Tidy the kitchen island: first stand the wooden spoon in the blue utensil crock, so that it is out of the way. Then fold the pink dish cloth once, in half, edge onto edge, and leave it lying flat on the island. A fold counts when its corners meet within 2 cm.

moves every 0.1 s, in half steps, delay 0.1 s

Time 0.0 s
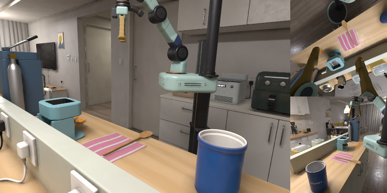C512 R476477459500600500509500400100e515443479

hold
R500504500
R500514500e500514500
R500526500e498530499
R500538500e500538500
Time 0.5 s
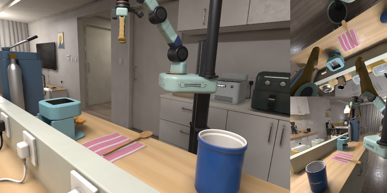C512 R476480459500600500509500400100e515446479

R500550500e509534504
R501554502e510534506
R501546502e505540503
R501540502e500542500
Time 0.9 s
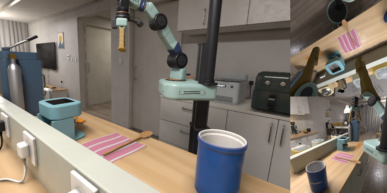C512 R476489459500600500509500400100e516451480

R500540500e500542500
R500542500e502540501
R500540500e500542500
R501538502e500542500
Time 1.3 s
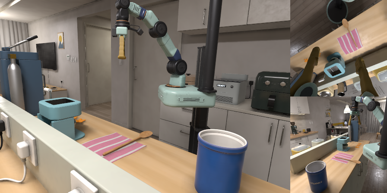C512 R476499459500600500509500400100e516462480

R501538502e500542500
R500542500e500542500
R500544500e500542500
R500542500e500542500
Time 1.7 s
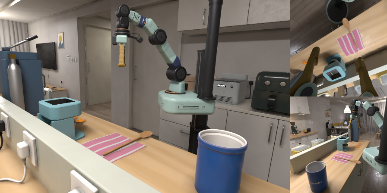C512 R476506459500600500509500400100e516469480

R500538500e498542499
R500530500e493546496
R500520500e490540494
Re495520497
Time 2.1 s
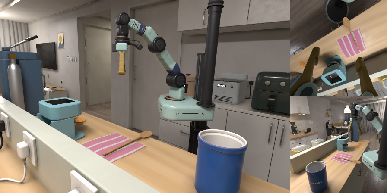C512 R476514459500600500509500400100e515478480

hold
hold
R501500502
hold
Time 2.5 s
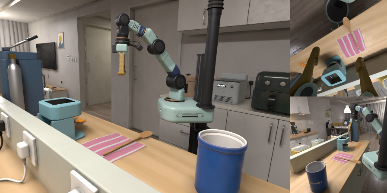C512 R476514459500600500509500400100e515481479

R500502500500500500497
R500510494500496500500
R502520485500492500488
R502538468500482500500
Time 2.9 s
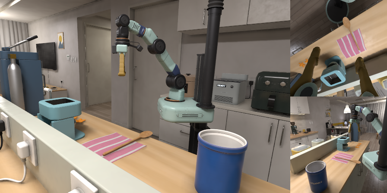C512 R476516458500600500511500401091e515480479

R502558452500472500490
R501572442500466500500
R502578437498464501489
R502580437498464501500
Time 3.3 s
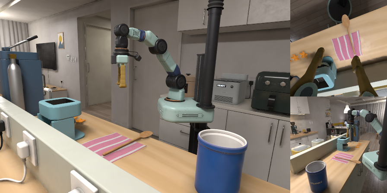C512 R476528448500600501531501405074e517480476

R504580437498464501490
R503580435498462501500
R501580435496462501488
R501582435496464501500
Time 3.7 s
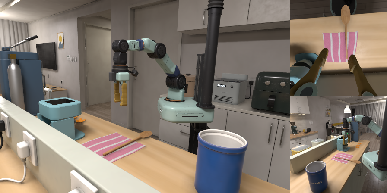C512 R477548433500600501557501418047e514488467

R501582435498464501493
R501588444498466501500
R500594452498472501500
R499592465498482501500
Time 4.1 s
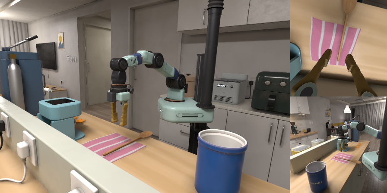C512 R478564422500600501574500432040e512497460

R501586479496488501500
R499566490
R499542496
R498520499
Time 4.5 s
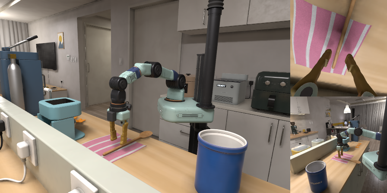C512 R478580418500600500579500438040e510507456

hold
hold
hold
R501502502
R499506502
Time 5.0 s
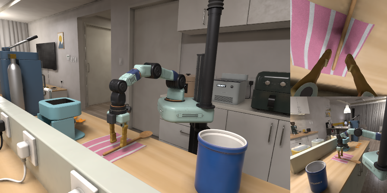C512 R478582418500600500578500438040e510508455

R498510501
R498512501500500500492
R499510502
R497510503
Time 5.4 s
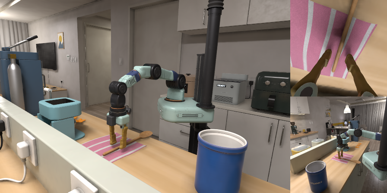C512 R477584418500600500578500438040e509510455

R499512502
R498512501
R500512500
R500510500
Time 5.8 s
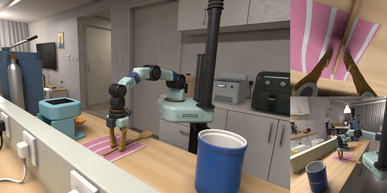C512 R477586419500600500578500438032e509511455

R500510500
R500500500
hold
hold
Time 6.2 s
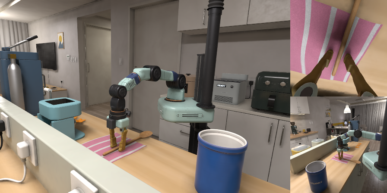C512 R477587419500600500578500438032e509512455

hold
hold
hold
R500498500
R500496500500500500490
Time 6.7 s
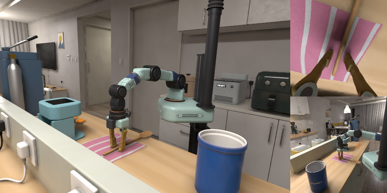C512 R477587419500600500578500438032e509511455

R501496502500500500490
R501498502500500500468
hold
R500500500
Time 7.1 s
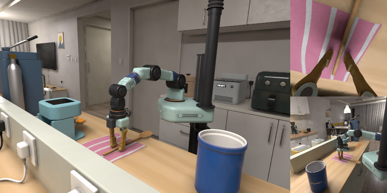C512 R477586419500600500578500438032e509511455

hold
hold
hold
hold
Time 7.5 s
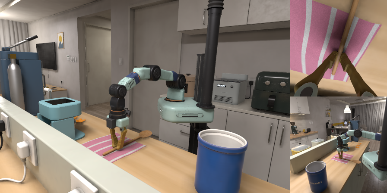C512 R477586419500600500578500438008e509511455

hold
R500486500
R499466498497500503500
R502436493492498508500
R506418490489496511500
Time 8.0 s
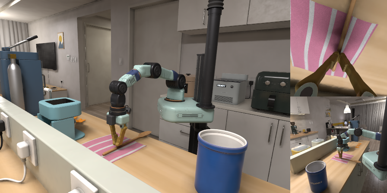C512 R477579418497600497579500438000e511504456

R504442493491498506500
hold
hold
R498500499500500500500
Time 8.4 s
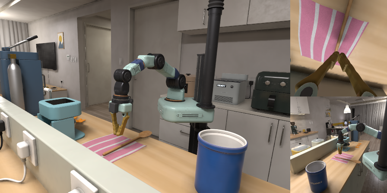C512 R478572417494600493579500439000e513498458

R500498500500500500522
hold
hold
hold
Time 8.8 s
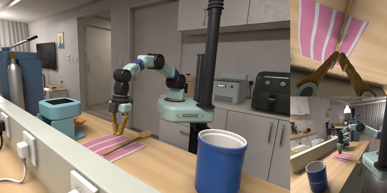C512 R478571417494600493579500439003e513498458

hold
hold
R501502502
R499510502502500499500
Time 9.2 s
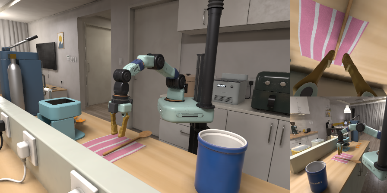C512 R478572417494600493579500439022e513498458

R497520505503500497500
R496540507509502494500
R496554509510502491500
R498554507508502492500
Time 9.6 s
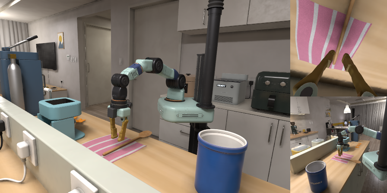C512 R477579418498600498579500438022e510506456

R499544504
R499532502
R500522500
R500510500
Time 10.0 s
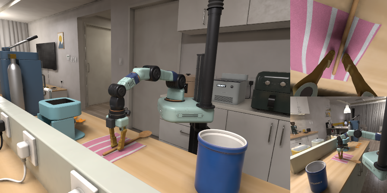C512 R477587419501600500578500438022e509512455

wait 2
R500502500500500500490
R500502500500500500490
R500502500500500500490
hold
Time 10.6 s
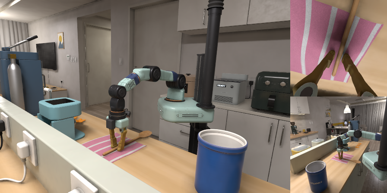C512 R477587419500600500578500438022e509512455

hold
R500500500500500500493
R500500500500500500494
R500500500500500500494
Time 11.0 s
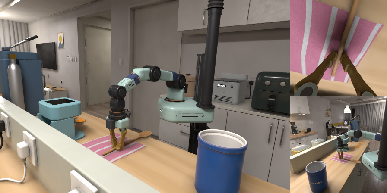C512 R477587419500600500578500438011e509512455

R500500500500500500494
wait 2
R500484500
R499466498497498503500
R502436493492498508500
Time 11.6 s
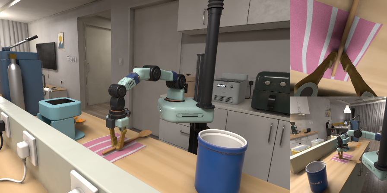C512 R477585419500600500578500438011e509511455

R505412488489498511500
R510396483483496515500
R510392477478494518500
R513392470474492519500
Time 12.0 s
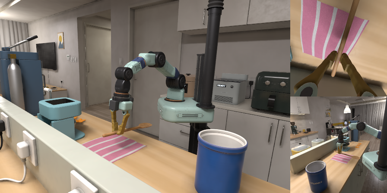C512 R478566415490599489580501440011e514496459

R515396465472492520500
R517402462470492520500
R519406462468490521500
R522410459468490521500
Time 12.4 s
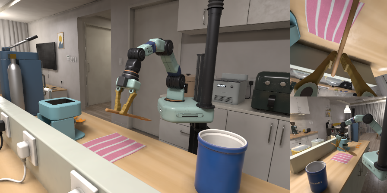C512 R482542407475590465584502445011e526480469

R524414458468490521500
R527418455470488519500
R531420454467488517500
R533422454467488517500
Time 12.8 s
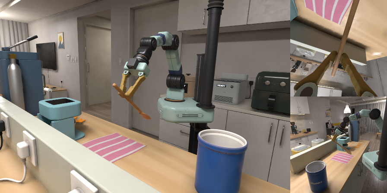C512 R486527399467577446587503451011e531475473

R537424455467486517500
R541426454467484515500
R547428452466484513500
R551432451466484511500
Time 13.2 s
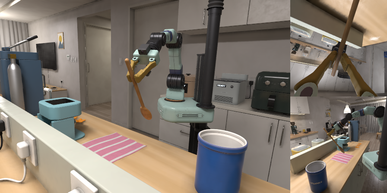C512 R496509388465555424592503460011e537472479

R557436451466484511500
R566438451466482511500
R574442451467480509500
R584446452469478506500
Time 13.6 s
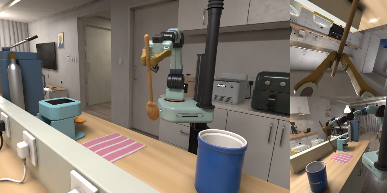C512 R509496377472533410596502471011e540472479

R595450452469476506500
R604458455470476504500
R610466462474474503500
R616474471478474502500
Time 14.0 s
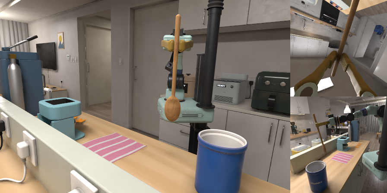C512 R526487369485514402599500485011e542472477

R618482478484472500500
R613492488487474499500
R600500496494476500500
R575504501498482501500
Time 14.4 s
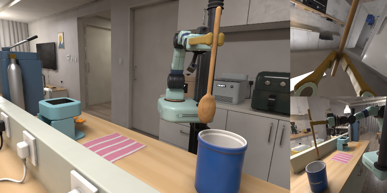C512 R549484365502503400600500502011e545473475

R548504502498488501500
R523504500
R506502500
hold
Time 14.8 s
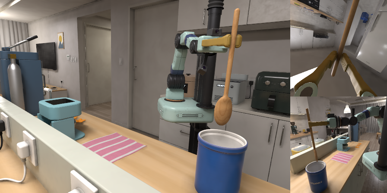C512 R557484365509501400600500509011e547473474

hold
hold
R496514499501500496500
R489530497502502493500
R479558493503504487500
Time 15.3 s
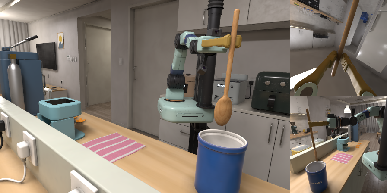C512 R557486365509502400600498509011e547474473

R473580491504506482500
R468596490504508478500
R464602491505510474500
R461602494504510470500
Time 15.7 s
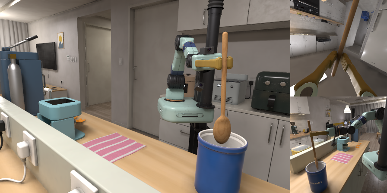C512 R552501363506503400599487506011e546476468

R460600496506510469500
R461592500506510469500
R465580501505510472500
R476560502503508481500
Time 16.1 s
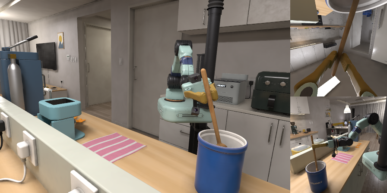C512 R543524362499505400593462497011e544485456

R486542502503504489500
R494530502
R498522501
R500512500
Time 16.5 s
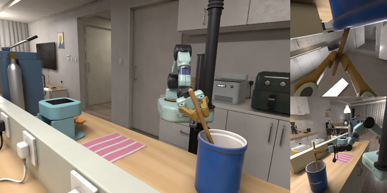C512 R540532362497507400589456494011e543488453

hold
R501500502499500498500
R501498502
hold
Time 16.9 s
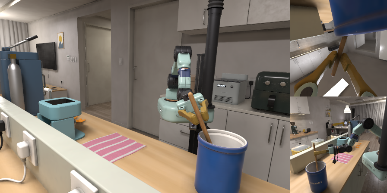C512 R540534362497507400589455494011e543489453

R500498500500500500531
hold
hold
hold
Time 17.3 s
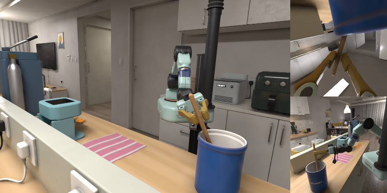C512 R540534362497507400589455494035e543489453

hold
hold
R498500509501502502500
R496498522502502501500
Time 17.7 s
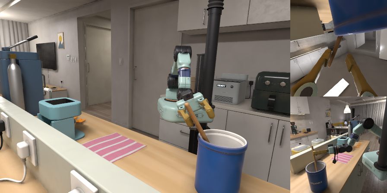C512 R540534363497507400589456494042e543489453

R482496542507504504500
R461496562517508510500
R445500571525512516500
R435504567529514517500
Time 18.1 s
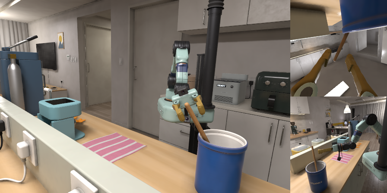C512 R535533372492516402591461487042e542483458

R431510560531514516500
R430512554533514516500
R431514552535512515500
R434514553535512515500
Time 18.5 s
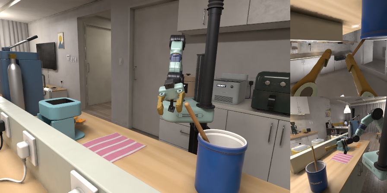C512 R519535386480538410593479470042e539474472

R434516555537510513500
R434516555538510510500
R434518555538510510500
R435520557539508508500
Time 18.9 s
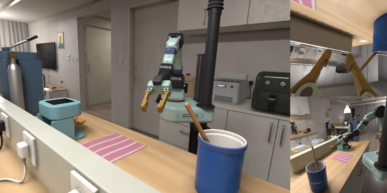C512 R506539397470558424592496461042e538472479

R435522559539506506500
R434522563540506504500
R433524568540504502496
R434526570541502497500
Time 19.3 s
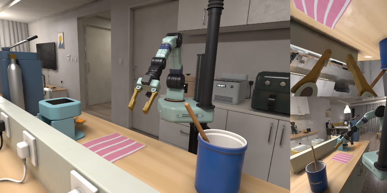C512 R495543408467574441591508459042e537472480

R439530572540502495493
R443532573540502493500
R446536577539500490491
R449540578538498486500
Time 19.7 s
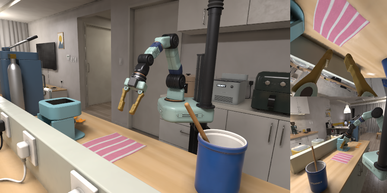C512 R482550424472590466592515463031e529474478

R452544581537498484496
R454550583534498480500
R458558584531496477494
R462570583527496476500
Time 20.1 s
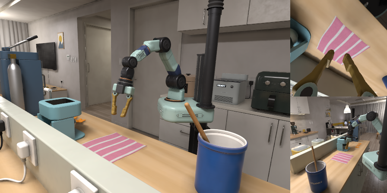C512 R474559439484598486594510468023e521478476

R470576572521496480500
R478580558516496483500
R487572537509498489500
R495552518505500495500
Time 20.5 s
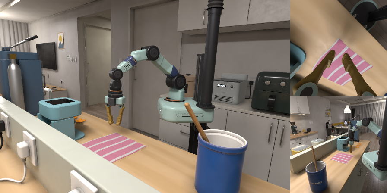C512 R468575452500600498596500472021e508488475

R498530507
hold
hold
hold
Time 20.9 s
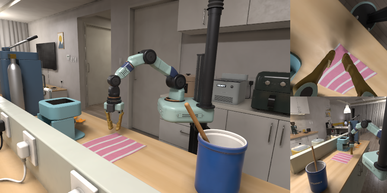C512 R467580454501600500596499472021e505493474

R498510501
R498520501
R498526499
R498528499
R498524501
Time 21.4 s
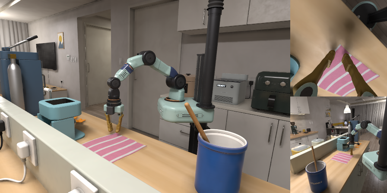C512 R467585454501600500596499472021e503496473

R498518501
R500510500
R500508500500500500495
hold
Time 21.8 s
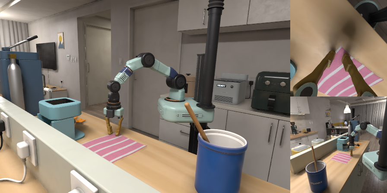C512 R467587454500600500596500472021e502497473

hold
hold
hold
hold
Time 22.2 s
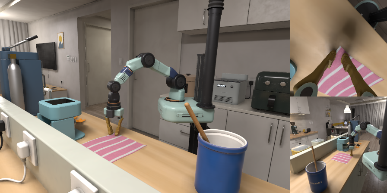C512 R467587454500600500596500472016e502497473

R502508499499498498496
R504508499
R506508498501500498497
R506508498
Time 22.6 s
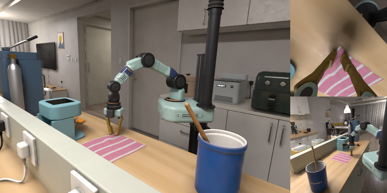C512 R467587454501600499596499472009e502497473

R506508498500500500497
R508508498
R508506498499500498506
hold
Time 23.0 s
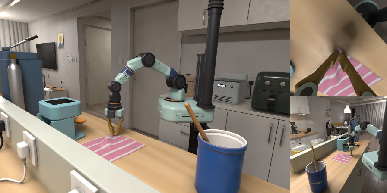C512 R468587453500600500596500472002e503497472

hold
R502508499502500499495
hold
hold
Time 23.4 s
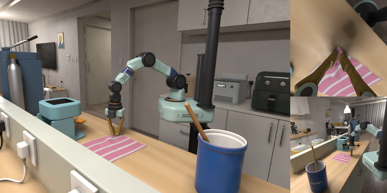C512 R469587453501600500596499472005e503496472

hold
hold
hold
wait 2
R504494499499504498500
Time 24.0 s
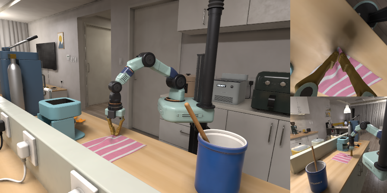C512 R469587453501600500596500472001e503497472

R507478496499512498500
R513462488500522500500
R523454479500530500500
R534462474500534500500
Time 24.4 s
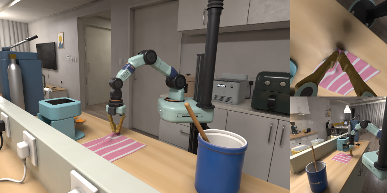C512 R471582451501600500592499461001e505493472

R539474469500536500500
R539486467500538500500
R537492467499538498500
R535500470499538498500
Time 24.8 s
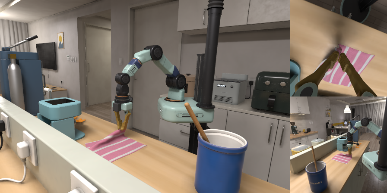C512 R479577445500600500579500438001e511488470

R534506472499538498500
R534512472500538500500
R535518470500536500500
R539522469499534498500
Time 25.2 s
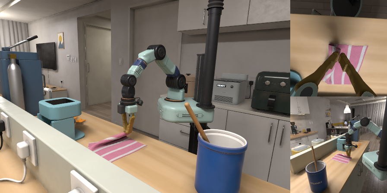C512 R487579438500600501556501417001e515488466

R539522469498532499500
R531516475498524501500
R521510484500514500500
R508506492
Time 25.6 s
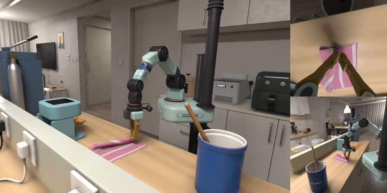C512 R494583432499600501541501409001e518490462

R501502498
R500500500498500499500
hold
hold
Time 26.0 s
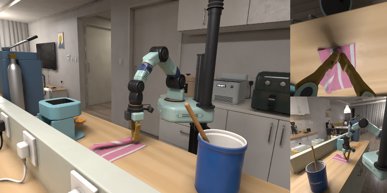C512 R494583432500600500540500409001e518490461

hold
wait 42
R505500497
R512502492
R521504486
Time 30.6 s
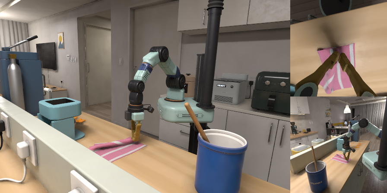C512 R494583431500600500540500409001e518490461

R526506483
R523508485
R514508490500500500521
R505506497
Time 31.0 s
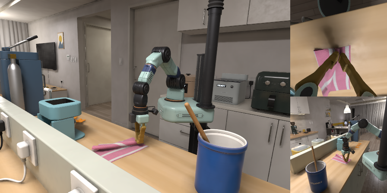C512 R499585428500600500541500409001e520490459

hold
hold
hold
hold
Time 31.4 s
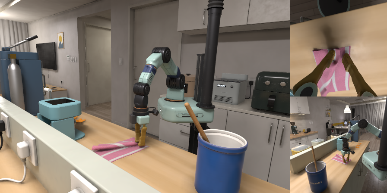C512 R499585428500600500541500409022e520491459

R500496500
R500486500500502500500
R496472501498504501500
R480454501498508501500
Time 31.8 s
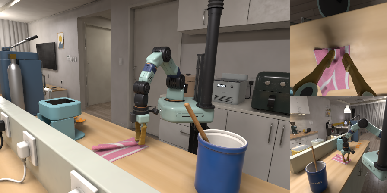C512 R499583428500600500540500408022e520490459

R455446502498510501500
R426462503497512503500
R402486506497514503500
R391498504497514503500
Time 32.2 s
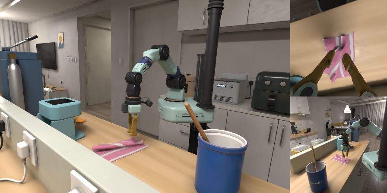C512 R488574429499600497532498405022e518488463

R391502504497512505500
R400508504497510505500
R416516504499510504500
R447524504
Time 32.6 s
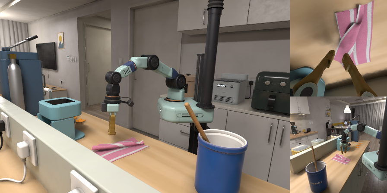C512 R465576430498600496523496403022e505504463

R476526502
R492516500
R498506501499502502500
R500500500
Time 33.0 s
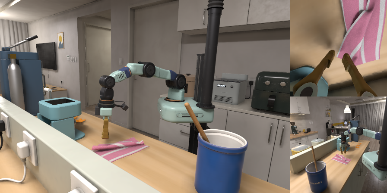C512 R462579430496600496522497403022e503508463

hold
hold
R497510497499502502500
R497520495499508504500
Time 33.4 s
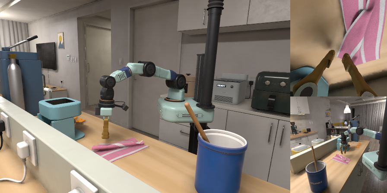C512 R462580429495600495521496402022e503508463

R494528493500510506500
R494530491500512508500
R497530495
R498522499499504502495
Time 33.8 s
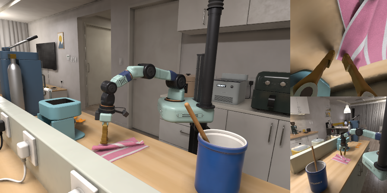C512 R461586428491599496514497401022e503510461

R499514498
R499508498498500501491
R499508496
R500508492500500500488
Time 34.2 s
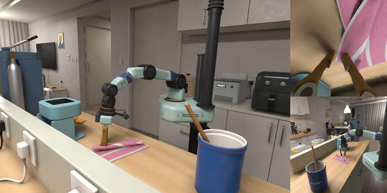C512 R461587428490599495514496401016e503511461

R501508489
R500506492500500500497
R500508494
R501508496501500498506
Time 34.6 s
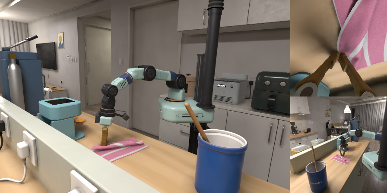C512 R461587427490599495514496401002e504512461

hold
R501506496500500500500
hold
hold
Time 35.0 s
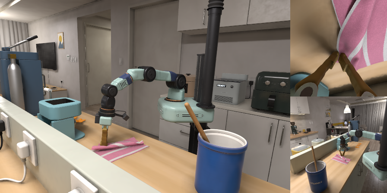C512 R461587426490599495514496401004e504513460

R499508498502500499495
hold
hold
hold
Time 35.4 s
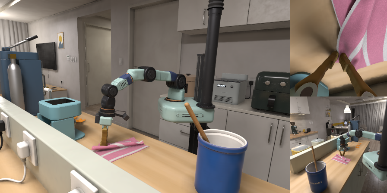C512 R461587426490599495514497401004e504513460

hold
hold
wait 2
R501494498500496500500
R502478493499490502500
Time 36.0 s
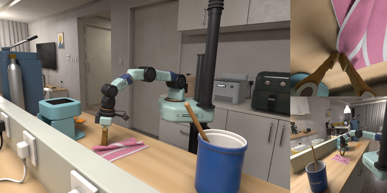C512 R461587426490599495514497401002e504513460

R509458479497482505500
R516446469496474507500
R522454459494468510500
R524468452492464510500
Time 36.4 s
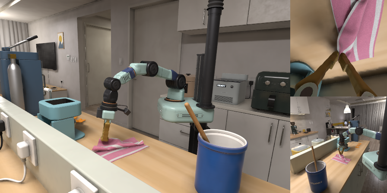C512 R464578420486598490532495405002e508505459

R524482450492464508500
R524492450494464508500
R524502450494464510500
R524510450492466510500
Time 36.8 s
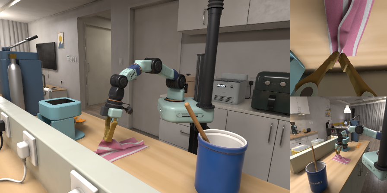C512 R469576409483597482556495417002e511503456

R522518453492468508500
R521522455494472508500
R517526462495480505500
R513528472497488503500
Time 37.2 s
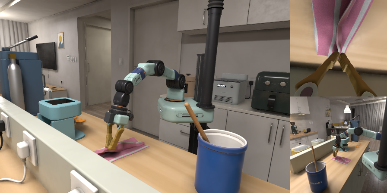C512 R473579400481595475570495429002e513506454

R511524478
R508520485
R504512493
hold
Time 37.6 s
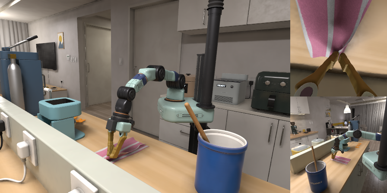C512 R475585396481595473573495432002e514512451

R500500500
hold
hold
hold
hold
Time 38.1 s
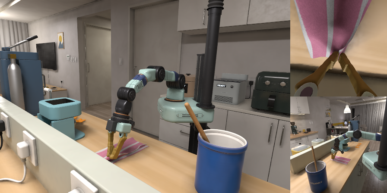C512 R475585396482595473573495432002e514512451

hold
hold
hold
hold
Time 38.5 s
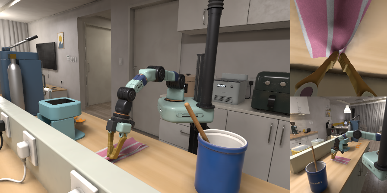C512 R475585396482595473573495432002e514512451

hold
hold
hold
hold
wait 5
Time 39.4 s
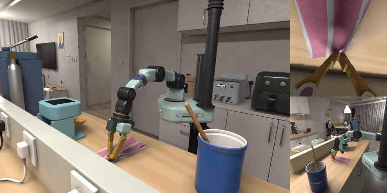C512 R475585396482595473573495432002e514512451

hold
hold
hold
hold
hold
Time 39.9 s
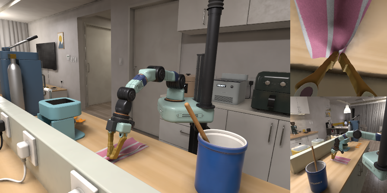C512 R475585396482595473573495432002e514512451

hold
hold
hold
hold
hold
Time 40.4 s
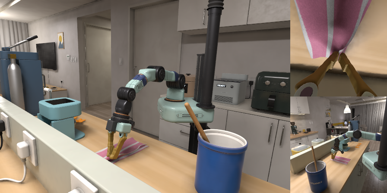C512 R475585396482595473573495432002e514512451

hold
hold
hold
hold
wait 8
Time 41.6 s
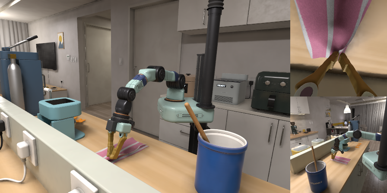C512 R475585396482595473573495432002e514512451

hold
hold
hold
hold
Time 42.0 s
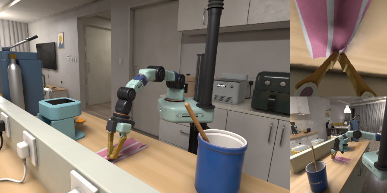C512 R475585396482595473573495432002e514512451

hold
hold
hold
hold
hold
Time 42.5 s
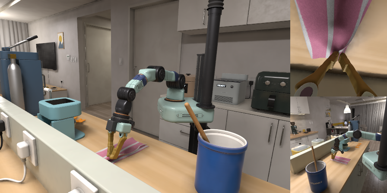C512 R475585396482595473573495432002e514512451

hold
hold
hold
hold
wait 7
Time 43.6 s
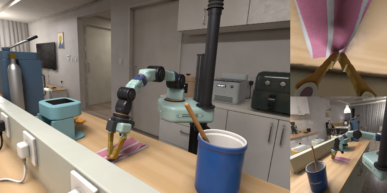C512 R475585396482595473573495432002e514512451

hold
R503500495
R508500492
R509500489
R510498491500498500522
R505498495
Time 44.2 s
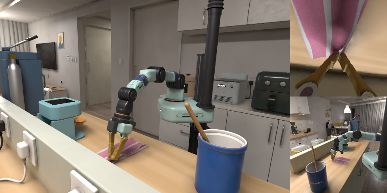C512 R477585395482595474573495432002e515513450

hold
hold
hold
hold
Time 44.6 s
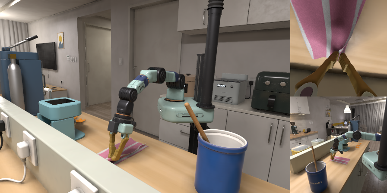C512 R477584394482595473573495432007e515513450

hold
hold
R501498502
R503488503
R506476507
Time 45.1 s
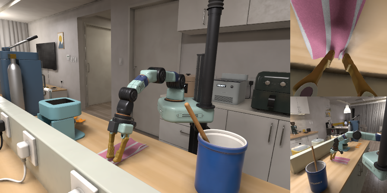C512 R477584394482595473573495432024e515512450

R511454518502500499500
R519436530503500497510
R529428546507500494500
R538432558512500492518
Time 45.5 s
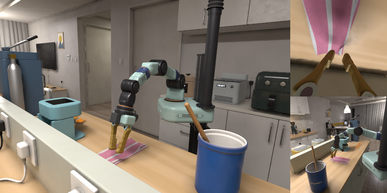C512 R480574398483595475573495432024e518498455

R542436565514500490500
R544438565516500490524
R539444560516500490500
R535452553514500490503
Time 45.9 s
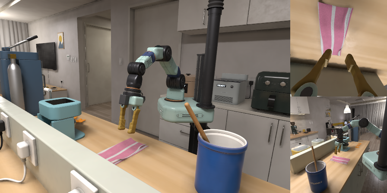C512 R489560411488598483573497432048e523485463

R525466539511500493500
R515480525
R508492512503500497500
hold
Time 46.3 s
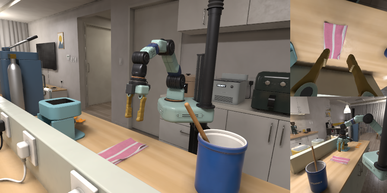C512 R493553418492599488573498432050e525481466

R500500500
hold
hold
R496506493499498502497
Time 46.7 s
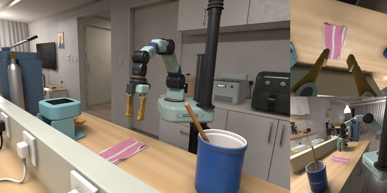C512 R494553418493599489573498432050e525482466

R488514480497498505488
R477528463492496508500
R467538447489494511481
R460546436485492514500
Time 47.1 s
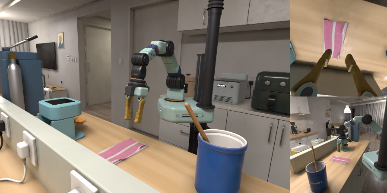C512 R490558413489598485574498433033e523486462

R458550429483492515489
R458556429483494515500
R459558434485494514500
R466560449489496511500
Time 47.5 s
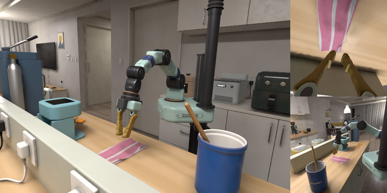C512 R483567400482595476577499437018e520495455

R474558464491498506500
R484544478
R491526488
R495512495
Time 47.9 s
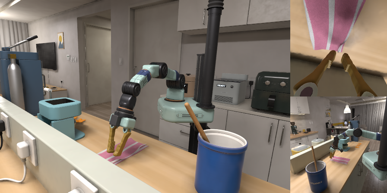C512 R477580392478593471579500438018e516510450

R498504499
hold
hold
R498512501
R498522501
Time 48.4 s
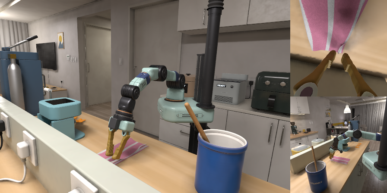C512 R477581391477593470579500438017e516511450

R498526501
R500522500500500500492
R501512502
R500504500
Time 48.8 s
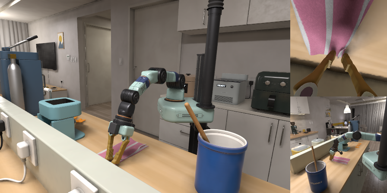C512 R476586391477593471579500438018e516514449

hold
R500502500
hold
R501500502500500500495
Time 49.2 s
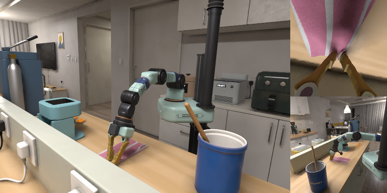C512 R476586391477593470579500438009e516514449

R500500500500500500495
hold
hold
hold
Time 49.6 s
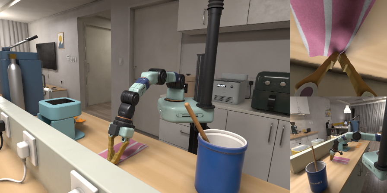C512 R476586391477593471579500438002e516515449

hold
hold
hold
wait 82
R497486505
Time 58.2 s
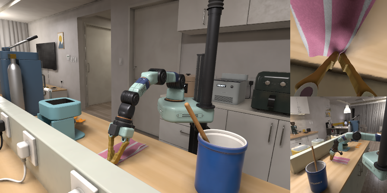C512 R476586391477593471579500438002e516515449

R492472508
R485462514
R479462522
R472474533
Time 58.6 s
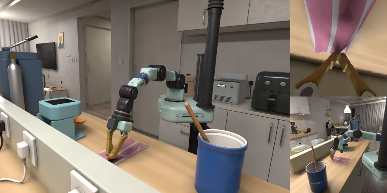C512 R474579394477593470579500438002e515509452

R467492538
R470508533
R477518523
R495522503
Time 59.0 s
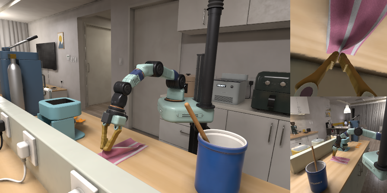C512 R468580401478593470579499439002e511507455

R511518487
R524502473
R530490467
R531484463
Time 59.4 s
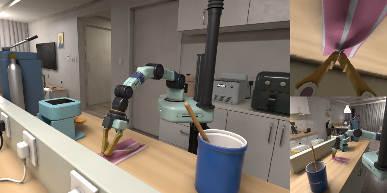C512 R472581396477593471579500438002e513510452

R532488464
R527502470
R521514478
R513522488
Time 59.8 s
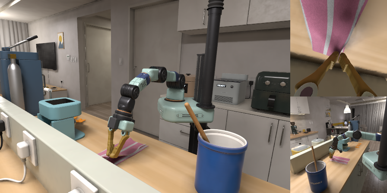C512 R477581390477593471579500438002e516512450

R505522495
R502512499
hold
R500500500
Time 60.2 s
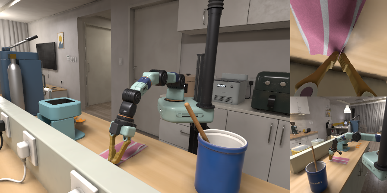C512 R478584389477593471579500438002e517516448

hold
hold
hold
hold
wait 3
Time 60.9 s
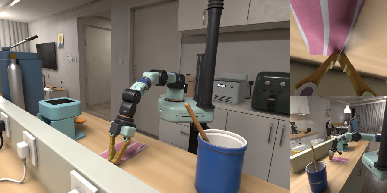C512 R478584389477593471579500438002e517516448

hold
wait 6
R500500500500500500522
hold
hold
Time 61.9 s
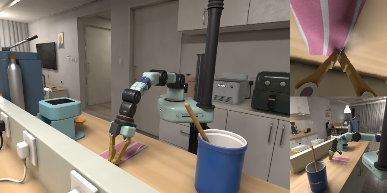C512 R478584389477593470579500438002e517516448

hold
R501498502
hold
hold
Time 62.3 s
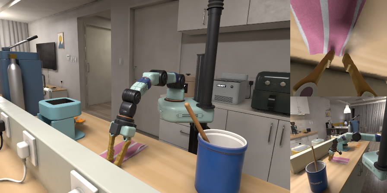C512 R478584389477593471579500438024e517516448

R501490502
R504478507
R511456518502500499500
R518436528503500497510
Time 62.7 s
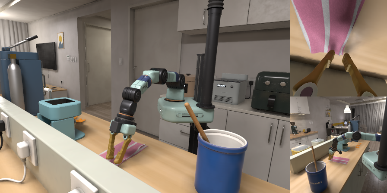C512 R478582389477593470579500438024e517513449

R528430544509500494500
R537432558512500491518
R541434566515500488500
R542438570517500487524
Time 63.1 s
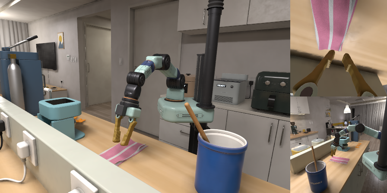C512 R485567399481595476579500438024e521493456

R538444564517500487500
R534452555516500490503
R526466541512500491500
R517478524
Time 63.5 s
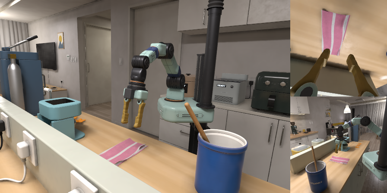C512 R492555412489598485579500438050e525484463

R508490512505500497500
hold
hold
hold
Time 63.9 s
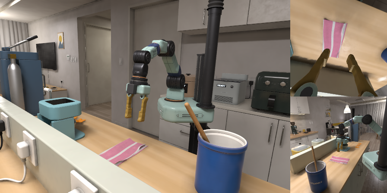C512 R494553414491599488579500438050e525484463

hold
hold
hold
hold
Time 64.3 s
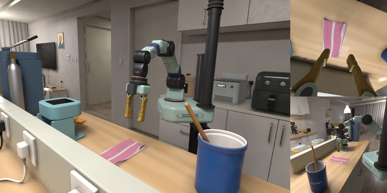C512 R494553414491599488579500438050e525484463

hold
hold
hold
hold
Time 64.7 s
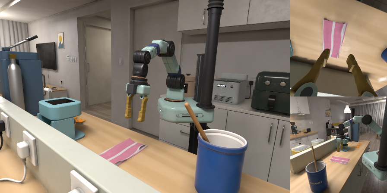C512 R494553414491599488579500438050e525484463

done
